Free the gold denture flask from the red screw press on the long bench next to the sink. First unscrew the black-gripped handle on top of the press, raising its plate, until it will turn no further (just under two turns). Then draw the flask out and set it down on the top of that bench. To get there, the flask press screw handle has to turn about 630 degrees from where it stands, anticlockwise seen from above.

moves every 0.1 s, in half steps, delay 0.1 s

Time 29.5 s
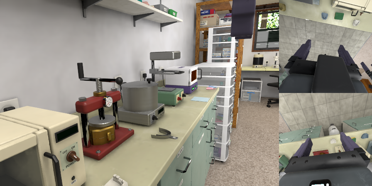C513 R545494332500600500450500414094e617408313 L450462269501600500550500586094e494407205

hold
B501497502
B504490508
B509481517
B513472525
B517464532
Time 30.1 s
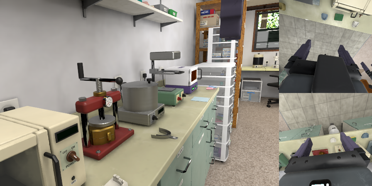C513 R539494340500600500454500411094e612408324 L448462272501600500546500589094e494407210

B521456538
B524450543
B526446547
B528443550
B529442551
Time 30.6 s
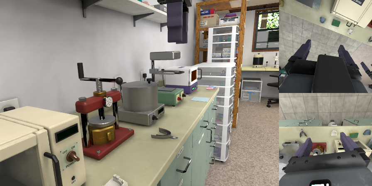C513 R520494362500600500468500405094e597408353 L440462281501600500532500595094e495407225

B529442552
B528443550
B526446548
B524450544
B521456539
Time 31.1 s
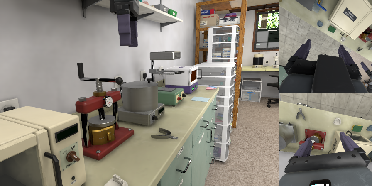C513 R488494387500600500488500401094e562408398 L427462292501600500512500599094e492407250

B518463533
B514470526
B510479519
B505488511
hold
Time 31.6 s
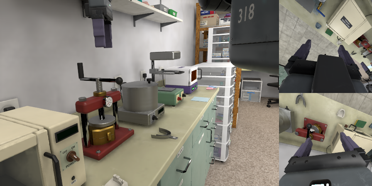C513 R472494396500600500497500400094e545408414 L420462295501600500503500600094e489407260

hold
hold
hold
hold
R498508511500502500500
R496516523500506500500
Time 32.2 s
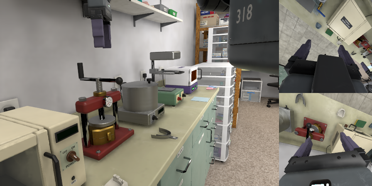C513 R473494396500600500497500400094e545408414 L420462295501600500503500600094e489407260

R492524530500508500500
R490528539500510500500
R487532545500512500500
R487534548500514500500
R485534548501516501500
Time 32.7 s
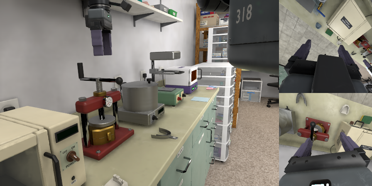C513 R470502406500600499488499401094e542413418 L420462295501600500503500600094e489407260

R480534547501516501500
R476532548500516500500
R472530547500516500500
R470528546501516501500
R470526543501518501500
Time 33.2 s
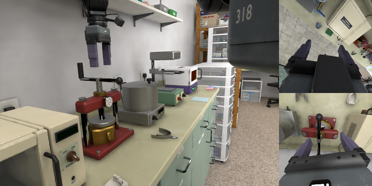C513 R463511420500600499472499404094e535418421 L420462295501600500503500600094e489407260

R468524539500518500500
R467522535500516500500
R468518530501514501500
R471514527501514501500
R473510524500512500500
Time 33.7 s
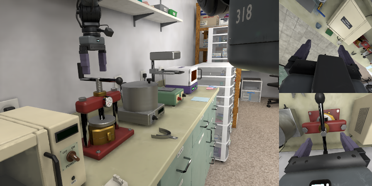C513 R455517430500600500457500410094e525421421 L420462295501600500503500600094e489407260

R474508520500510500500
R480506514501508501500
R484502510501506501500
R490500505500504500500
hold
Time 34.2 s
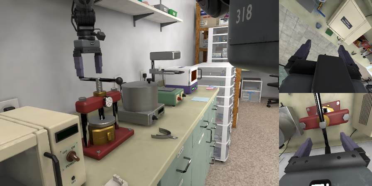C513 R449519434500600500450500413094e519423420 L420462295501600500503500600094e489407260

R500500500
hold
R499500501500500500493
R493500505
R485500511
R477500514
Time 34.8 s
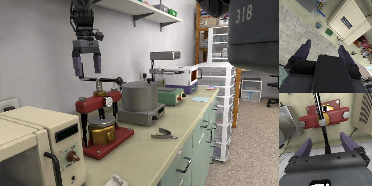C513 R448519435500600500450500414094e519423420 L420462295501600500503500600094e489407260

R474500514
R473502516500500500493
R471502517
R474500514501500501493
R482498511
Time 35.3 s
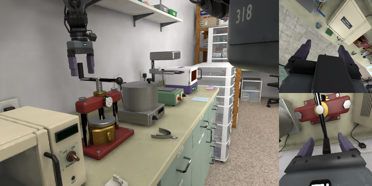C513 R440519440500600500450500413073e509424416 L420462295501600500503500600094e489407260

R492500506500500500493
hold
R500500500500500500493
hold
R500500500500500500493
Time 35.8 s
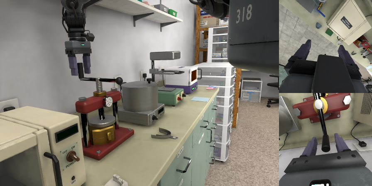C513 R439519441500600500450500413059e508425416 L420462295501600500503500600094e489407260

hold
R500500500500500500493
hold
R500500500500500500493
hold
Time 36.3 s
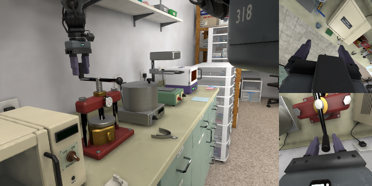C513 R439519441500600500450500413038e508425416 L420462295501600500503500600094e489407260

R500500500500500500493
hold
R500500500500500500493
hold
R500500500500500500493
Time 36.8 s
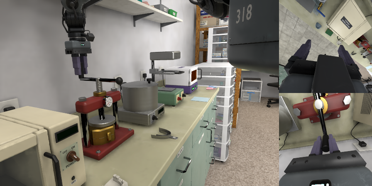C513 R438519441500600500450500413024e508425416 L420462295501600500503500600094e489407260

hold
hold
hold
R500500500500500500493
R500500500500500500504
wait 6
R497500497
R495500493
R492500488
R490500481
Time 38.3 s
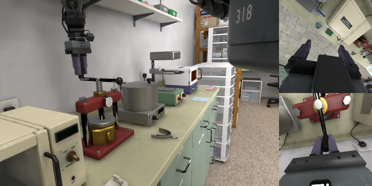C513 R438519440500600500450500413022e507425415 L420462295501600500503500600094e489407260

R490500478
R491498476
R493498475
R494498473500502500504
R495498472
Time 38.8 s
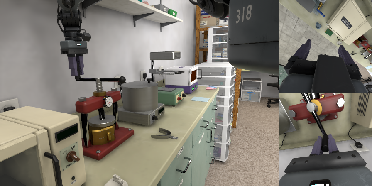C513 R436519434500600500450500413021e506424414 L420462295501600500503500600094e489407260

R497498473
R498498475500500500504
R500500476
R499500483
hold
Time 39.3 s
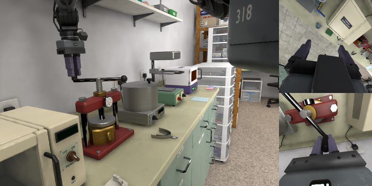C513 R435519428500600500451500413021e507423414 L420462295501600500503500600094e489407260

hold
hold
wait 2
R501500487501486501500e502488494
R503498476501470501500
R505498470500464500500
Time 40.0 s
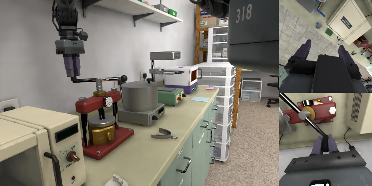C513 R436519425499600500460500408021e507421413 L420462295501600500503500600094e489407259

R508498470500464500500
R510498471500464500500
R510498474500466500500
R513496474500466500500
R515496474500464500500e514494502
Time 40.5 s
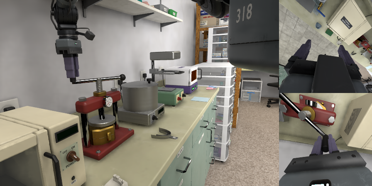C513 R439519417500600500494500400021e510418412 L420462295501600500503500600094e489407259

R517496475500464500500e516500509
R519496479500466500500e517498507
R520496480500466500500
R522496482500464500500
R524498481500464500500
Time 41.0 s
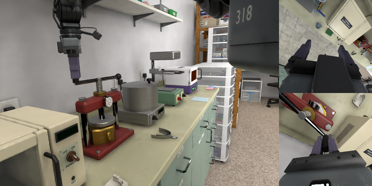C513 R445519410500600500529500404021e514417413 L420462295501600500503500600094e489407260

R526498483500466500500
R526498486500466500500
R528498487500466500500
R528498490500466500500
R529498491500466500500
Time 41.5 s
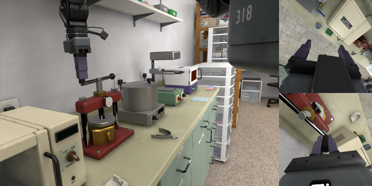C513 R452519406500600500560500420021e520414414 L420462295501600500503500600094e489407260

R531498495500466500500
R531498498500466500500
R531498498500466500500
R531496501500466500500
R530496502500466500500
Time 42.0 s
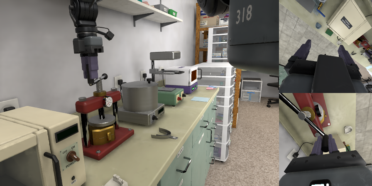C513 R461519405500600499584500446021e527412414 L420462295501600500503500600094e489407260

R530496505500466500500e525486496
R530496508500466500500e527488497
R530496508500466500500e532502509
R528496511500468500500e532512518
R526496513500468500500e531508514
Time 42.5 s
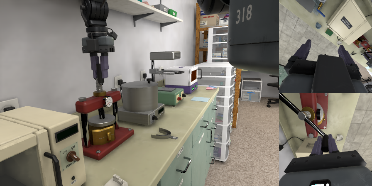C513 R469519407500600499598500478021e534412416 L420462295501600500503500600094e489407260

R528496514501466501500
R528498514501466501500
R526496515500466500500
R525496517500466500500
R524494518500466500500
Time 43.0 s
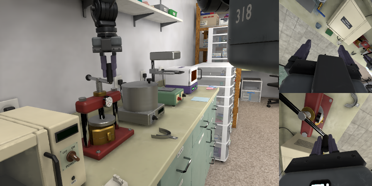C513 R475519411500600500600500509021e540411416 L420462295501600500503500600094e489407260

R521494519500468500500
R513494512500482500500
hold
hold
R509496511500486500500
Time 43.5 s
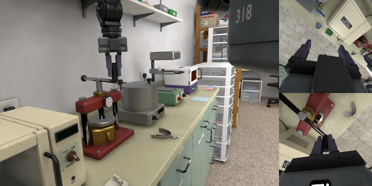C513 R478519415500600500596500528021e543410416 L420462295501600500503500600094e489407260

R516498522500470500500e523512510
R517500526500466500500e525514511
R514498526500466500500
R513498528500464500500
R512498529500464500500
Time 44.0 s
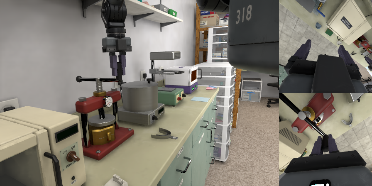C513 R482519421500600500582500558021e547411416 L420462295501600500503500600094e489407260

R509498529500466500500
R508498531500466500500
R506500532500464500500
R503500532500464500500e506512511
R501500533500466500500e504516514
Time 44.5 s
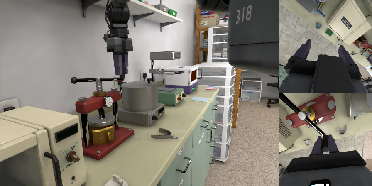C513 R484519429500600500559500581021e548410415 L420462295501600500503500600094e489407260

R501502533500466500500
R498502533500464500500
R496502531500466500500
R493502532500466500500
R492502530500466500500
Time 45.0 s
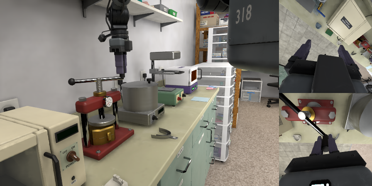C513 R482519438500600500524500597021e545411416 L420462295501600500503500600094e489407260

R489500530500466500500
R488500529500466500500
R486500528500466500500
R485500526500466500500
R482500527500464500500
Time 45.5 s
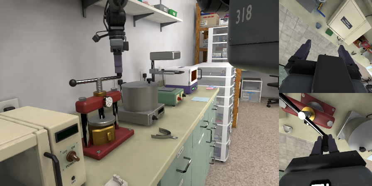C513 R478519445500600500492500600021e540411416 L420462295501600500503500600094e489407260

R480500525501464499500
R479500524501466499500
R476502521500466500500
R474502520500464500500e473510503
R476500519501464499500e476512506
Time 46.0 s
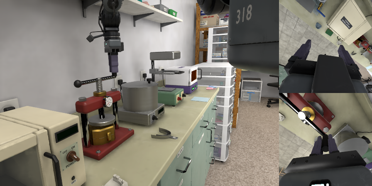C513 R471519451500600500454500589021e531411415 L420462295501600500503500600094e489407260

R475500516501466499500
R474500514500466500500
R472500513500464500500
R471500512500464500500
R471500509501464499500e473510497
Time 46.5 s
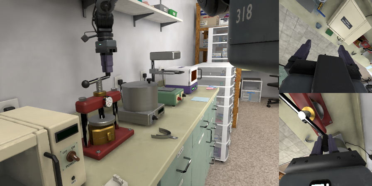C513 R463519453500600500427500568021e523413413 L420462295501600500503500600094e489407260

R471500506501464499500e474512499
R468500503500464500500
R469500502500464500500
R469500499500464500500
R469500496503464500500
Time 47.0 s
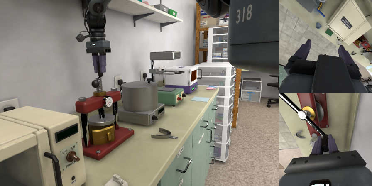C513 R454519453500600500408500538021e515414412 L420462295501600500503500600094e489407260

R468500493503464500500
R471500493501466501500
R481500497500480500500
R492500501
hold
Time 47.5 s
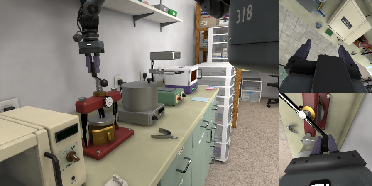C513 R449519451500600500401500516021e510414409 L420462295501600500503500600094e489407260

hold
R500500500500500500500
hold
hold
hold
R499500501500500500523
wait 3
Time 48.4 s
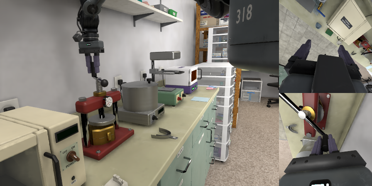C513 R449519451500600500401500516021e510414409 L420462295501600500503500600094e489407260

hold
hold
hold
hold
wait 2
R500500500500516500500
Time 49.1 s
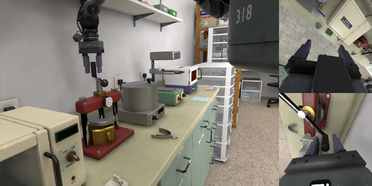C513 R449519452500600500401500516044e510414409 L420462295501600500503500600094e489407260

R500500500500556500500e514516523
R499500501500590500500
R500500500500600500500
R499500499500602500500
R500500500500602500500e510526525
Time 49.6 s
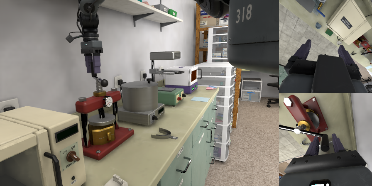C513 R449519452500600500442500581044e514419415 L420462295501600500503500600094e489407260

R500500500501600499500
R500500500500600500500
R500500500500602500500
R500500500500602500500
R500502500500602500500
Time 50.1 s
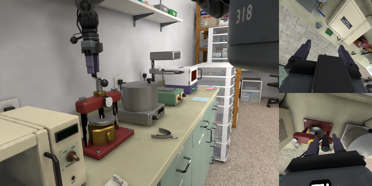C513 R450519452500600500535500594044e516426421 L420462295501600500503500600094e489407260

R500502500499602499500
R500500500500600500500
R500500500500600500500
R500502500500602500500
R499500501500602500500e499502501
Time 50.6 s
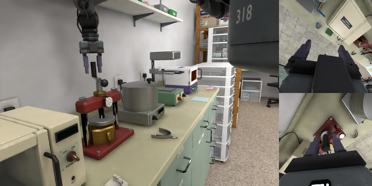C513 R451519451500600500595500532044e518431424 L420462295501600500503500600094e489407260

R500498500500602500500
R499498499500602500500e499498499
R501502499500602500500
R500498500500600500500e498496496
R500500500499602499500
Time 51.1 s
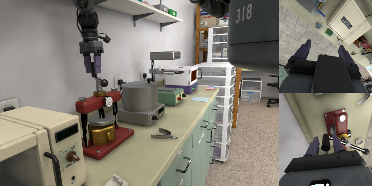C513 R450519450500600500573500431044e518431424 L420462295501600500503500600094e489407260

R499498499500602500500e499498499
R500500500500602500500e501494499
R499500501500602500500e501498499
R499502501500602500500e500502500
R500500500499602501500e501502501
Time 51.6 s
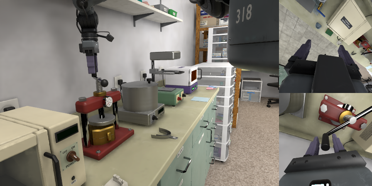C513 R449519450500600500493500400044e517431424 L420462295501600500503500600094e489407260

R500500500499602501500e503498500
R501500499500600500500
R500500500500586500500
R500500500500546500500
R500500500
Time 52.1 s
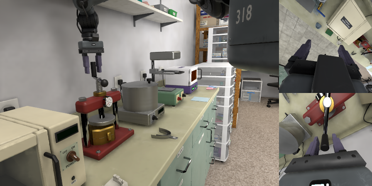C513 R448519451499600500418500443044e518433425 L420462295501600500503500600094e489407260

hold
R501502499499500499493
hold
R500500500
hold
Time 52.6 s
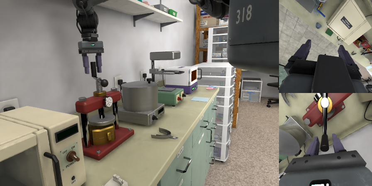C513 R449519451500600500418500443038e517433425 L420462295501600500503500600094e489407260

R500500500501500501493
hold
R500500500500500500493
hold
R500500500500500500493
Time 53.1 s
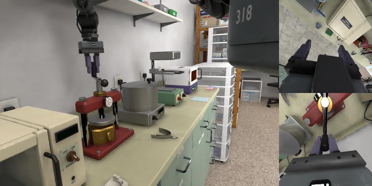C513 R449519451499600500418500443024e518433425 L420462295501600500503500600094e489407260

hold
hold
hold
R500500500500500500493
R500500500500500500504
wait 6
R490500494500484500500
R478500486500466500500
R473500482500462500500
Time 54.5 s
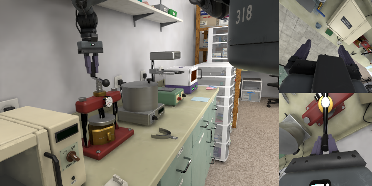C513 R447519450499600500423500436021e517433424 L420462295501600500503500600094e489407260

R475498480500462500500
R476498479500462500500
R477498477500464500500
R480498474500464500500
R480498472500462500500
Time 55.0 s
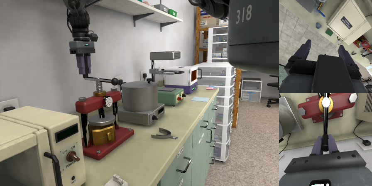C513 R440519444500600500454500411021e510429419 L420462295501600500503500600094e489407260

R481498470500462500500
R484498470500464500500
R487498470500464500500
R490498469500464500500
R491498468500464500500
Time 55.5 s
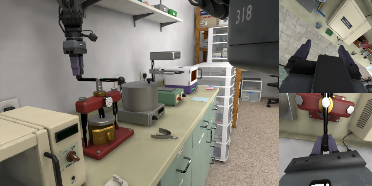C513 R437519437500600500486500401021e507427416 L420462295501600500503500600094e489407260

R494500468500464500500
R497500468500464500500
R498502466500464500500
R502502467500464500500
R504502469500464500500
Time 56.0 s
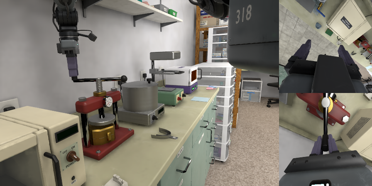C513 R435519428500600500522500402021e506424414 L420462295501600500503500600094e489407260

R507502468500464500500
R508500467500464500500
R511500470500464500500e509482492
R514500469500464500500e511482494
R515500471500464500500e514484496
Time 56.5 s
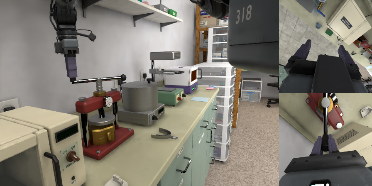C513 R438519419500600500558500419021e508419412 L420462295501600500503500600094e489407260

R517500472500464500500
R520498475500464500500
R521498476500464500500e521500513
R523498480500464500500e522504517
R524498481500466500500e522496509
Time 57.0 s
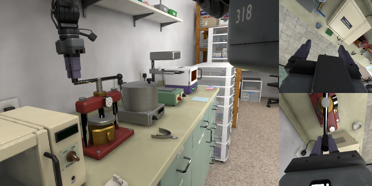C513 R443519412500600500583500445021e512417413 L420462295501600500503500600094e489407260

R526498483500466500500e523490504
R529498483500464500500e524488503
R529498485500464500500e524488503
R528498487500464500500e524490503
R529498488500464500500e524490503
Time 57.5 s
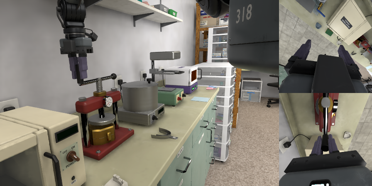C513 R451519407500600500598500478021e518415413 L420462295501600500503500600094e489407260

R531498490500464500500e526490501
R532498494500466500500e527490503
R532498497500466500500
R533498499500464500500
R531498501500464500500
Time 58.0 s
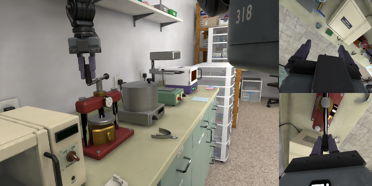C513 R459519405500600500599500514021e525412414 L420462295501600500503500600094e489407260

R531498504500466500500
R533498505500466500500
R533500508500464500500
R532500509500464500500e530504511
R529502512500466500500e534514519
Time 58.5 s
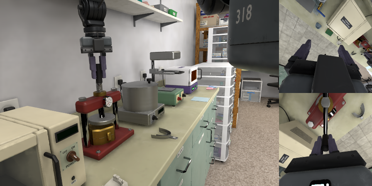C513 R468519407500600500587500549021e532411415 L420462295501600500503500600094e489407260

R528502514500466500500e531510514
R526502515500464500500
R525500517500464500500
R525500520500464500500
R523500523500464500500
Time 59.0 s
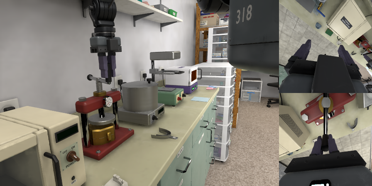C513 R475519411500600500565500576021e540411416 L420462295501600500503500600094e489407260

R521500524500464500500
R520500526500464500500
R517500529500466500500
R516500530500466500500e520510510
R515500532500464500500e521514513
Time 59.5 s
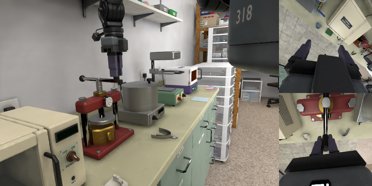C513 R480519418500600500534500594021e546411416 L420462295501600500503500600094e489407260

R512500532500464500500
R509500532500466500500
R506500532500466500500
R505500534500466500500
R502498534500466500500e502504504
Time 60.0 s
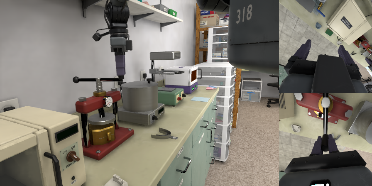C513 R483519426500600500498500600021e548410415 L420462295501600500503500600094e489407260

R501498533500466500500e504514511
R498498533500464500500e499508507
R496498534500464500500
R495498533500466500500
R492500533500466500500
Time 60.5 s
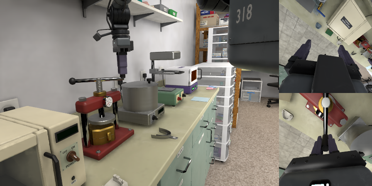C513 R483519435500600500462500593021e547411416 L420462295501600500503500600094e489407260

R489500533500464500500
R488498532500464500500
R485498529500466500500
R483498528501466499500
R482498527501468499500
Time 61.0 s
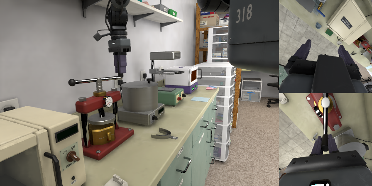C513 R479519443500600500432500573021e542410416 L420462295501600500503500600094e489407260

R488498516500482500500
R495498506500496500500
hold
hold
R497498503500500500500
R496498504500496500500
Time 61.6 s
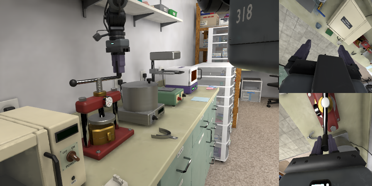C513 R478519445500600500425500566021e539410415 L420462295501600500503500600094e489407260

R493500505500494500500
R493500505500494500500
R493500505500492500500
R495500506500492500500
R496500504500492500500
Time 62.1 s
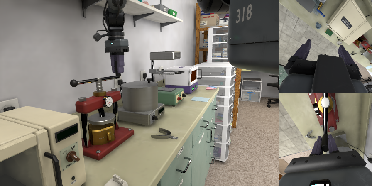C513 R476519446500600500420500560021e538410415 L420462295501600500503500600094e489407260

R496500504500492500500
R493500505500492500500
R493500505500492500500
R493500505500492500500
R493500505500492500500
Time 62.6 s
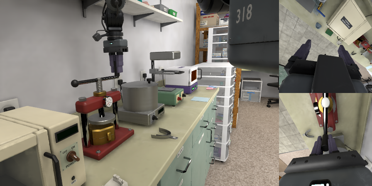C513 R475519448500600500415500553021e536410415 L420462295501600500503500600094e489407260

R493500505500492500500
R493500505500492500500
R493500505501492499500
R492500503501492499500
R490500505500492500500
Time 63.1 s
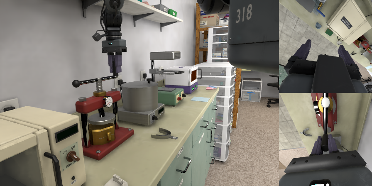C513 R473519449500600500411500546021e534410415 L420462295501600500503500600094e489407260

R492500506500492500500
R493500505500492500500
R493500505500492500500
R492500503500492500500
R492500503500492500500
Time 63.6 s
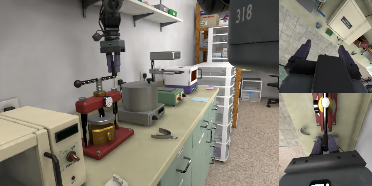C513 R472519450500600500407500538021e532410414 L420462295501600500503500600094e489407260

R492500503500492500500
R493500505500492500500
R493500505500492500500
R490500505501492501500
R500500500500500500500
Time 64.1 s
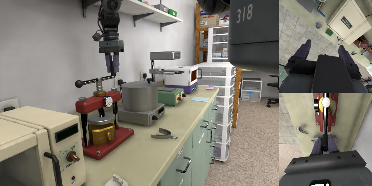C513 R470519451500600500405500530021e530410414 L420462295501600500503500600094e489407260

hold
hold
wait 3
R499500501500502500523
hold
hold
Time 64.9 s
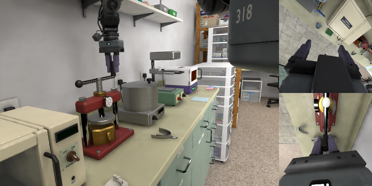C513 R470519451500600500405500531021e530410414 L420462295501600500503500600094e489407260

hold
hold
hold
R500498500
R500488500
R500472500
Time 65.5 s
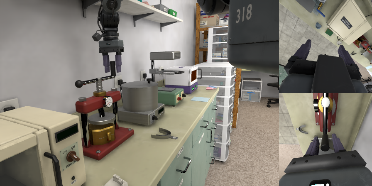C513 R470519451500600500405500532044e530410414 L420462295501600500503500600094e489407260

R501458501
R500446503e517488493
R500446503e518490495
R501456501e509488490
R500474500
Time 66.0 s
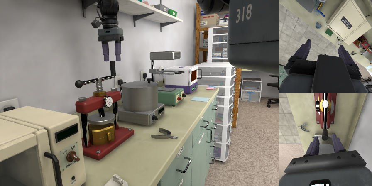C513 R471505451500600500405500532044e533406410 L420462295501600500503500600094e489407260

R500490500
hold
hold
hold
B496504500
B486513500
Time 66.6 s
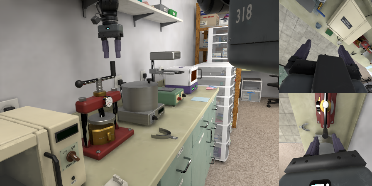C513 R471504451500600500405500532044e534405409 L420462295501600500503500600094e490407259

B475523500
B467531500
B462536500
B459538500
B459537500
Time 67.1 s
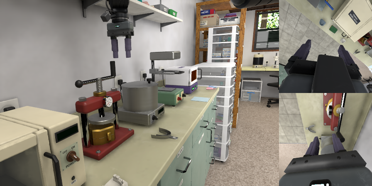C513 R486504435500600500405500532044e552405392 L436462279501600500503500600094e507407241

B464533500
B472526500
B482517500
B492507500
hold
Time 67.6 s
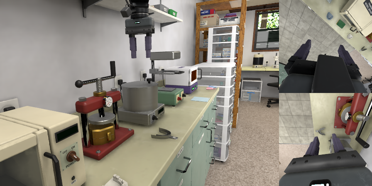C513 R502504420500600500405500532044e565405379 L452462264501600500503500600094e520407228

hold
hold
hold
hold
R499504499500502503500
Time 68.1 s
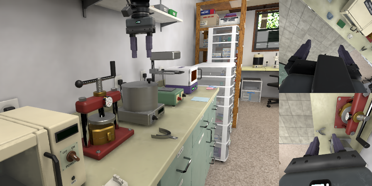C513 R502504421500600500405500532044e565405379 L451462264501600500503500600094e520407229

R497510497498506506500
R498514496496508507500
R497514495498510509500
R494516495499510510500
R494518495498512511500
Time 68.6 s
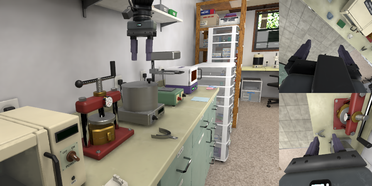C513 R501507420492600499408494539044e570408383 L452462264501600500503500600094e520407229

R493520493497512513500
R491524492495512514500
R492526491495516514500
R492526491495516514500
R490526491497516516500
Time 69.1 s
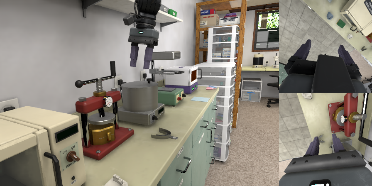C513 R499513418480598497415485550044e577414388 L452462264501600500503500600094e520407229

R491528489495518517497
R489530488494518519500
R489530488496518520500
R489530488496520520500
R489532485494522519500
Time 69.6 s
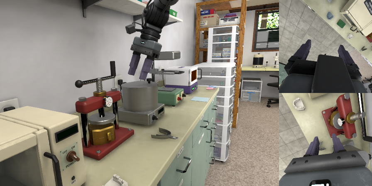C513 R496522414461592498431472567041e589424394 L452462264501600500503500600094e520407229

R488534484494522519500
R488536487494520522500
R488534489496522523500
R488532489494522522500
R487534488494522522500
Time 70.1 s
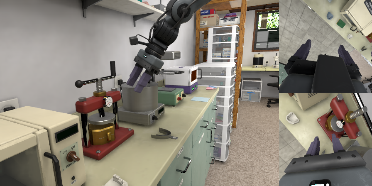C513 R492531411444583503453465581041e595432397 L452462264501600500503500600094e520407229

R488536487494522522497
R488536487493522523500
R487536488494524524500
R487536488496524523500
R487534488494522522500
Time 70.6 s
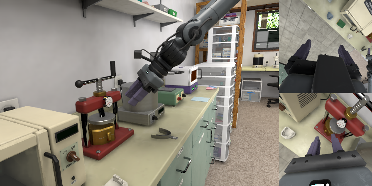C513 R489542407429569513480462590038e594441400 L452462264501600500503500600094e520407229

R487534491493522523500
R487534491494524522500
R488534492494524522500
R487534494494522522500
R487534494494522522500
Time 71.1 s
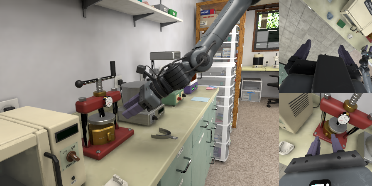C513 R485551405420554526508467594038e587454405 L452462264501600500503500600094e520407229

R486534495496522523500
R489534498496520520500
R491530498496520520500
R490528499496522520500
R490530499494520519497
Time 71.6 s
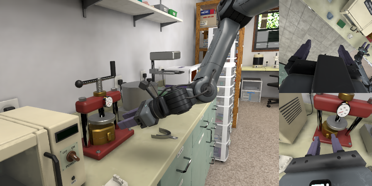C513 R483559404418541539531474592038e578469406 L452462264501600500503500600094e520407229

R490528502495518517500
R490526505497518519500
R490526502495518517500
R490526502497518516500
R492524503498516514500
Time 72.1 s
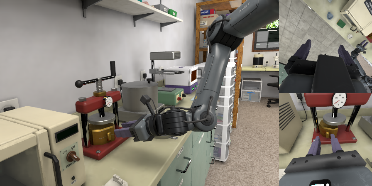C513 R480568405420528553552486585035e568490402 L452462264501600500503500600094e520407229

R493522505497514513500
R492520506497514513500
R490518505497512513500
R492516503496512510500
R495512503498510509500
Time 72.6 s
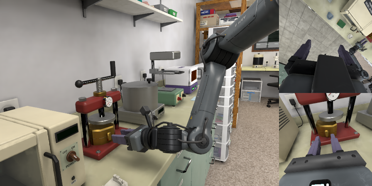C513 R478573406424521561562495579035e564500398 L452462264501600500503500600094e520407229

R495510503499508507500
R497510503499506507500e485518487
R499506501499504504500
hold
hold
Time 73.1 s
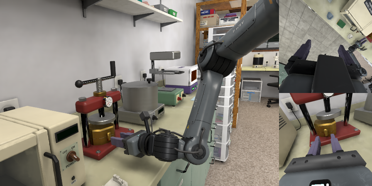C513 R477575407426518565566500575035e560506394 L452462264501600500503500600094e520407229

hold
hold
R499500501
hold
R499498501
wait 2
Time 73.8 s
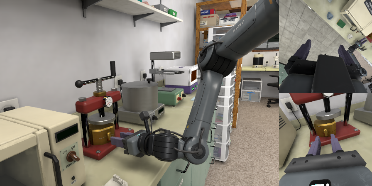C513 R477575407427518565567500575035e560506394 L452462264501600500503500600094e520407229

hold
R497500503
R495500506
R491500508501500501497
R491502508
R492502506
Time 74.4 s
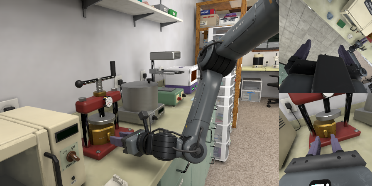C513 R476575408427517566567500575035e560506394 L452462264501600500503500600094e520407229

R493500507501500501500
R493502507
R492502506500500500497
R492502506
R493502507501500501500
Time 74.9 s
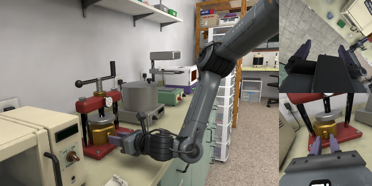C513 R474576410426516566567500575029e559506394 L452462264501600500503500600094e520407229

R493502507
R492502506
R491502508501502501500
R492502506
R492502506
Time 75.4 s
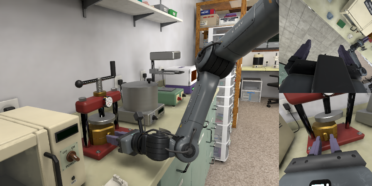C513 R471576412427514566567499574029e558508393 L452462264501600500503500600094e520407229

R494500510501500501500
R492500509
R492502506499500501497
R491502508
R492502506501500501500
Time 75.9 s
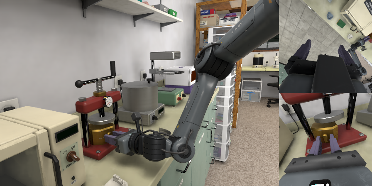C513 R469577415427513567567500574029e558508392 L452462264501600500503500600094e520407229

R495502503
hold
R500500500
hold
hold
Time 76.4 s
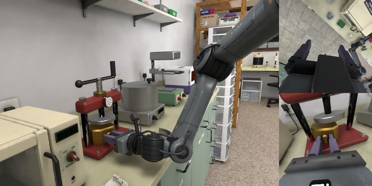C513 R468577415427512567567500574026e557509392 L452462264501600500503500600094e520407229

hold
hold
hold
R500500500500500500473
hold
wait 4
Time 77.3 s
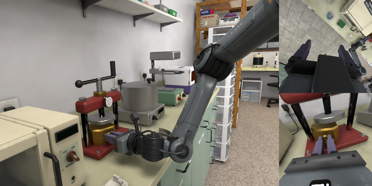C513 R468577415426512567567500574016e557509392 L452462264501600500503500600094e520407229

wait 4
R501500499
hold
hold
R501498499
hold
R503494500
hold
R501492501
R499490501
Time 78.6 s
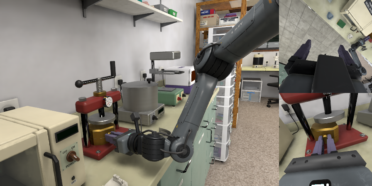C513 R468576415426513566567499574016e558508393 L452462264501600500503500600094e520407229

hold
hold
hold
R501492501
R507492498504500504500
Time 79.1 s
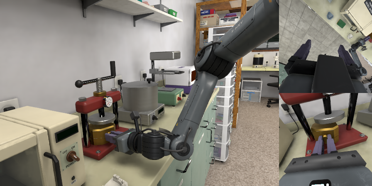C513 R469576415427515566567500574016e558507393 L452462264501600500503500600094e520407229

R511494496506500505500
R514494496506500508500
R514494496
R515492498
R517492496504502504500
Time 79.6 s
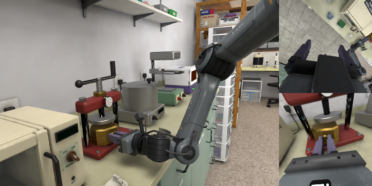C513 R472576413426512566567500574016e559508393 L452462264501600500503500600094e520407229

R518492495
R515494492e511514494
R512496495e515514495
R511492496503500505500e511512496
R507492498e508508497
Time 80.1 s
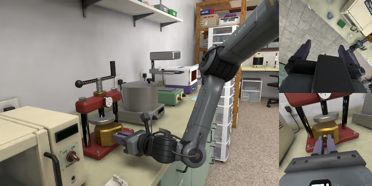C513 R477575411426511567567500574016e562510393 L452462264501600500503500600094e520407229

hold
R499494501504500504500
R499496501506500505500
hold
hold
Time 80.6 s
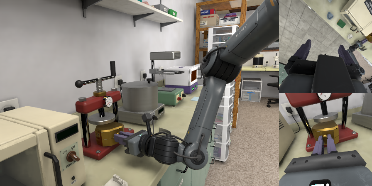C513 R477575411426510567567499574016e563511392 L452462264501600500503500600094e520407229

hold
hold
R499492504
hold
R496492504503500505500
R497494503
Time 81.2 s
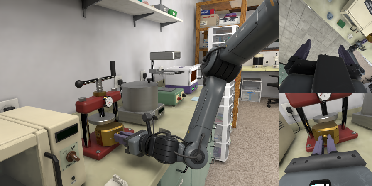C513 R477575411426509567567500574016e563510392 L452462264501600500503500600094e520407229

hold
hold
R503494500
R504494498
R508496497e513504501
R512496495e518506500
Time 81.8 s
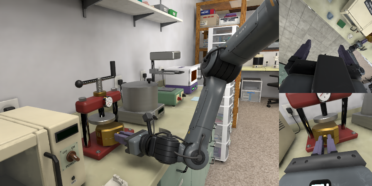C513 R478575411426509567567500574016e564511392 L452462264501600500503500600094e520407229

R517496493e520506499
R517496493e523506499
R518498492e528512495
R521498489e534514495
R521498489e537512495
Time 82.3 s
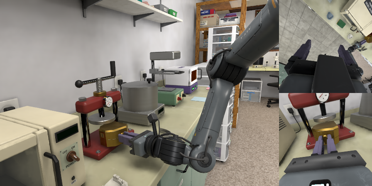C513 R483575409426508566567500575016e570514391 L452462264501600500503500600094e520407229

R521496492e532508497
R519498493e532506497
R519498493e531506495
R519498490e528506495
R518498492e525506496
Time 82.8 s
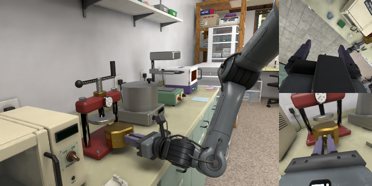C513 R488575406426508567567500574016e578517389 L452462264501600500503500600094e520407229

R514498493e524504497
R512498495500502500500e520502499
R511498496e517500499
R510498495e515502498
R510498495e514502496
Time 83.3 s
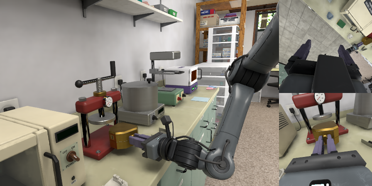C513 R492575404426508567567499574016e583518388 L452462264501600500503500600094e520407229

R507498495e514502496
R505500497499500501500e514500496
R504500498e514502496
R505500497e514504496
R507502495e514504496
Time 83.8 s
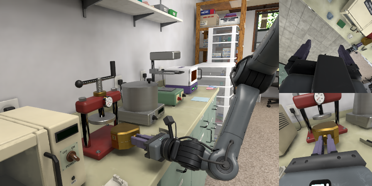C513 R494575404426508567567500574016e587519387 L452462264501600500503500600094e520407229

R507502495e514504493
R505502497e514504493
R505502497e514504496
R505502497e514504496
R505504497e514504493
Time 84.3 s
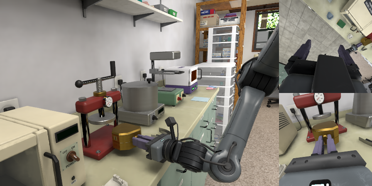C513 R495575403426507567567499574016e590521385 L452462264501600500503500600094e520407229

R505504497e514502493
R505504497e514502496
R505504497e514502496
Re508500497
hold
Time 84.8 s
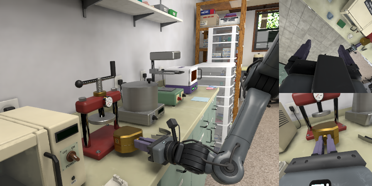C513 R496577402426510567567500574015e592522384 L452462264501600500503500600094e520407229

hold
hold
R500494503
R501496501e511506494
R503496500e516508490
R503496500501502501500e515506489
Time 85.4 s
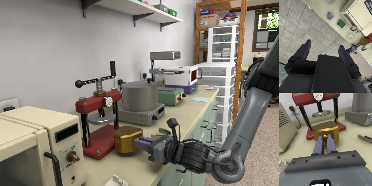C513 R496577402426510566567500574016e594522383 L452462264501600500503500600094e520407229

R503498500e514504491
R503500500e514506491
R506502500e514506491
R506502500e515504492
R504502498499502499500e515502492
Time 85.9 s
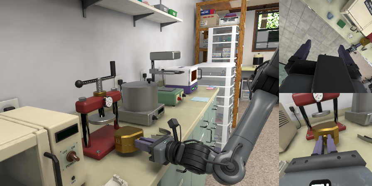C513 R497577402426509567567500574016e597523381 L452462264501600500503500600094e520407229

R504504498e515502492
R505504497e515502492
R507506495498500496500e517502493
R507506495e513498498
R507504495e510496501
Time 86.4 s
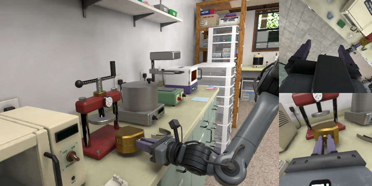C513 R498578401426509567567500574016e600525378 L452462264501600500503500600094e520407229

R507506495e511496499
R510506495497502497500e515498495
R511504494e518498492
R514504493e521500492
R511496496e515500492
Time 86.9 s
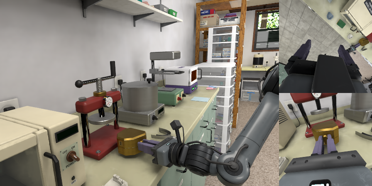C513 R500579400427513567567500574016e604525376 L452462264501600500503500600094e520407229

R512496495e511498496
R514496493e511498496
R514498493e512500495
R514498493e515500492
R511498494e518502489
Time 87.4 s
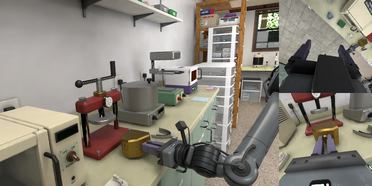C513 R504579398426512567567500574016e607525375 L452462264501600500503500600094e520407229

R508498497e516502488
R505498497e515504486
Re511502491
hold
R500498500
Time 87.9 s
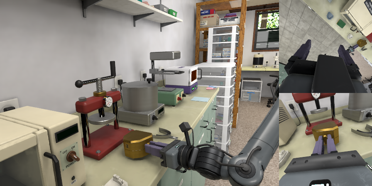C513 R505579397427512567567500574016e609526372 L452462264501600500503500600094e520407229

hold
R500498500500500500500
hold
R501500501
R501502501499500501500
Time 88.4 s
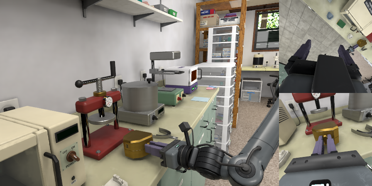C513 R505579397427512567567499574016e609526372 L452462264501600500503500600094e520407229

hold
R500504500
hold
R500506500
R499506501
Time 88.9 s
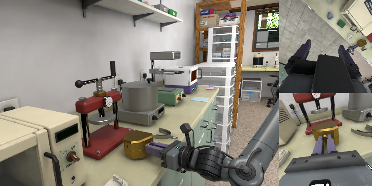C513 R506580397426511567567499574016e609527371 L452462264501600500503500600094e520407229

R499508501
hold
R500506503
R500506503
R499506501
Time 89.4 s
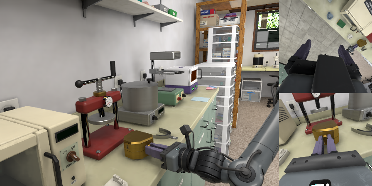C513 R506581397426511567567500574016e609527371 L452462264501600500503500600094e520407229

R499506501
R499506501
R500506503
R500506503
R499506501
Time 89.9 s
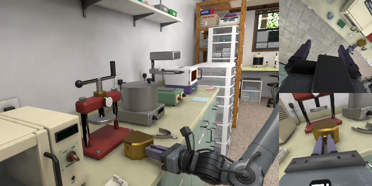C513 R506582397426511567567500574016e608528370 L452462264501600500503500600094e520407229

R500498500501500501500
R499498501500500500500
hold
hold
hold
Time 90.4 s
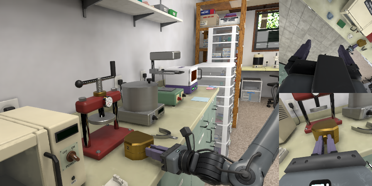C513 R506583397426511567567500574016e608528370 L452462264501600500503500600094e520407229

hold
R499500501499500499514
R499500501497500497508
hold
R499502501
hold
R503502497
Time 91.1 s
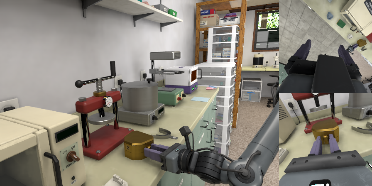C513 R505583397427512567567500574024e608527371 L452462264501600500503500600094e520407229

R507500495
R511498491
R515496486500500500508
R520494483e521496492
R524490481500500500530e531496482
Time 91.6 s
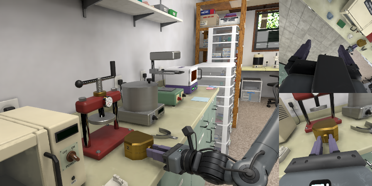C513 R508582395427512567567500574024e611527370 L452462264501600500503500600094e520407229

R527484478e534492482
R528478474500500500540e534490485
R530472475500500500540e535486488
R530468475500500500540e537482488
R524462479500500500533e532482491
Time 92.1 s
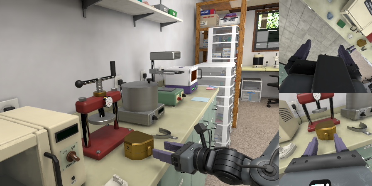C513 R516576388427513567567500574068e621523365 L452462264501600500503500600094e520407229

R520462480e531484490
R515468486e529488485
R509478490e522492484
R505488494e514496491
Re505498497
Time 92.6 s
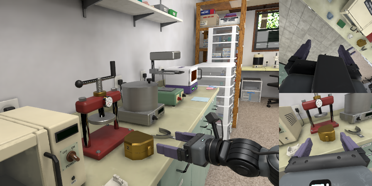C513 R520568384427513567567500574094e627520363 L452462264501600500503500600094e520407229

hold
hold
R500500500
hold
hold
R501502499
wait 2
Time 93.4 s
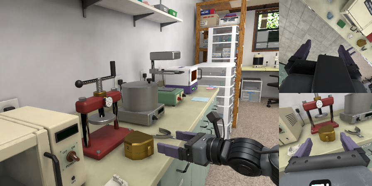C513 R521568384427513567567500574094e628520362 L452462264501600500503500600094e520407229

hold
hold
hold
hold
hold
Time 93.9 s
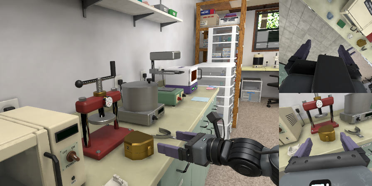C513 R521568384427513567567500574094e628520362 L452462264501600500503500600094e520407229

hold
hold
hold
hold
hold
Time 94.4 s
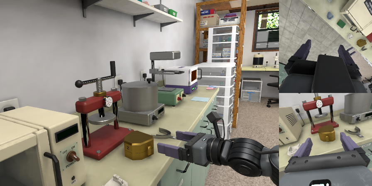C513 R521568384427513567567500574094e628520362 L452462264501600500503500600094e520407229

done
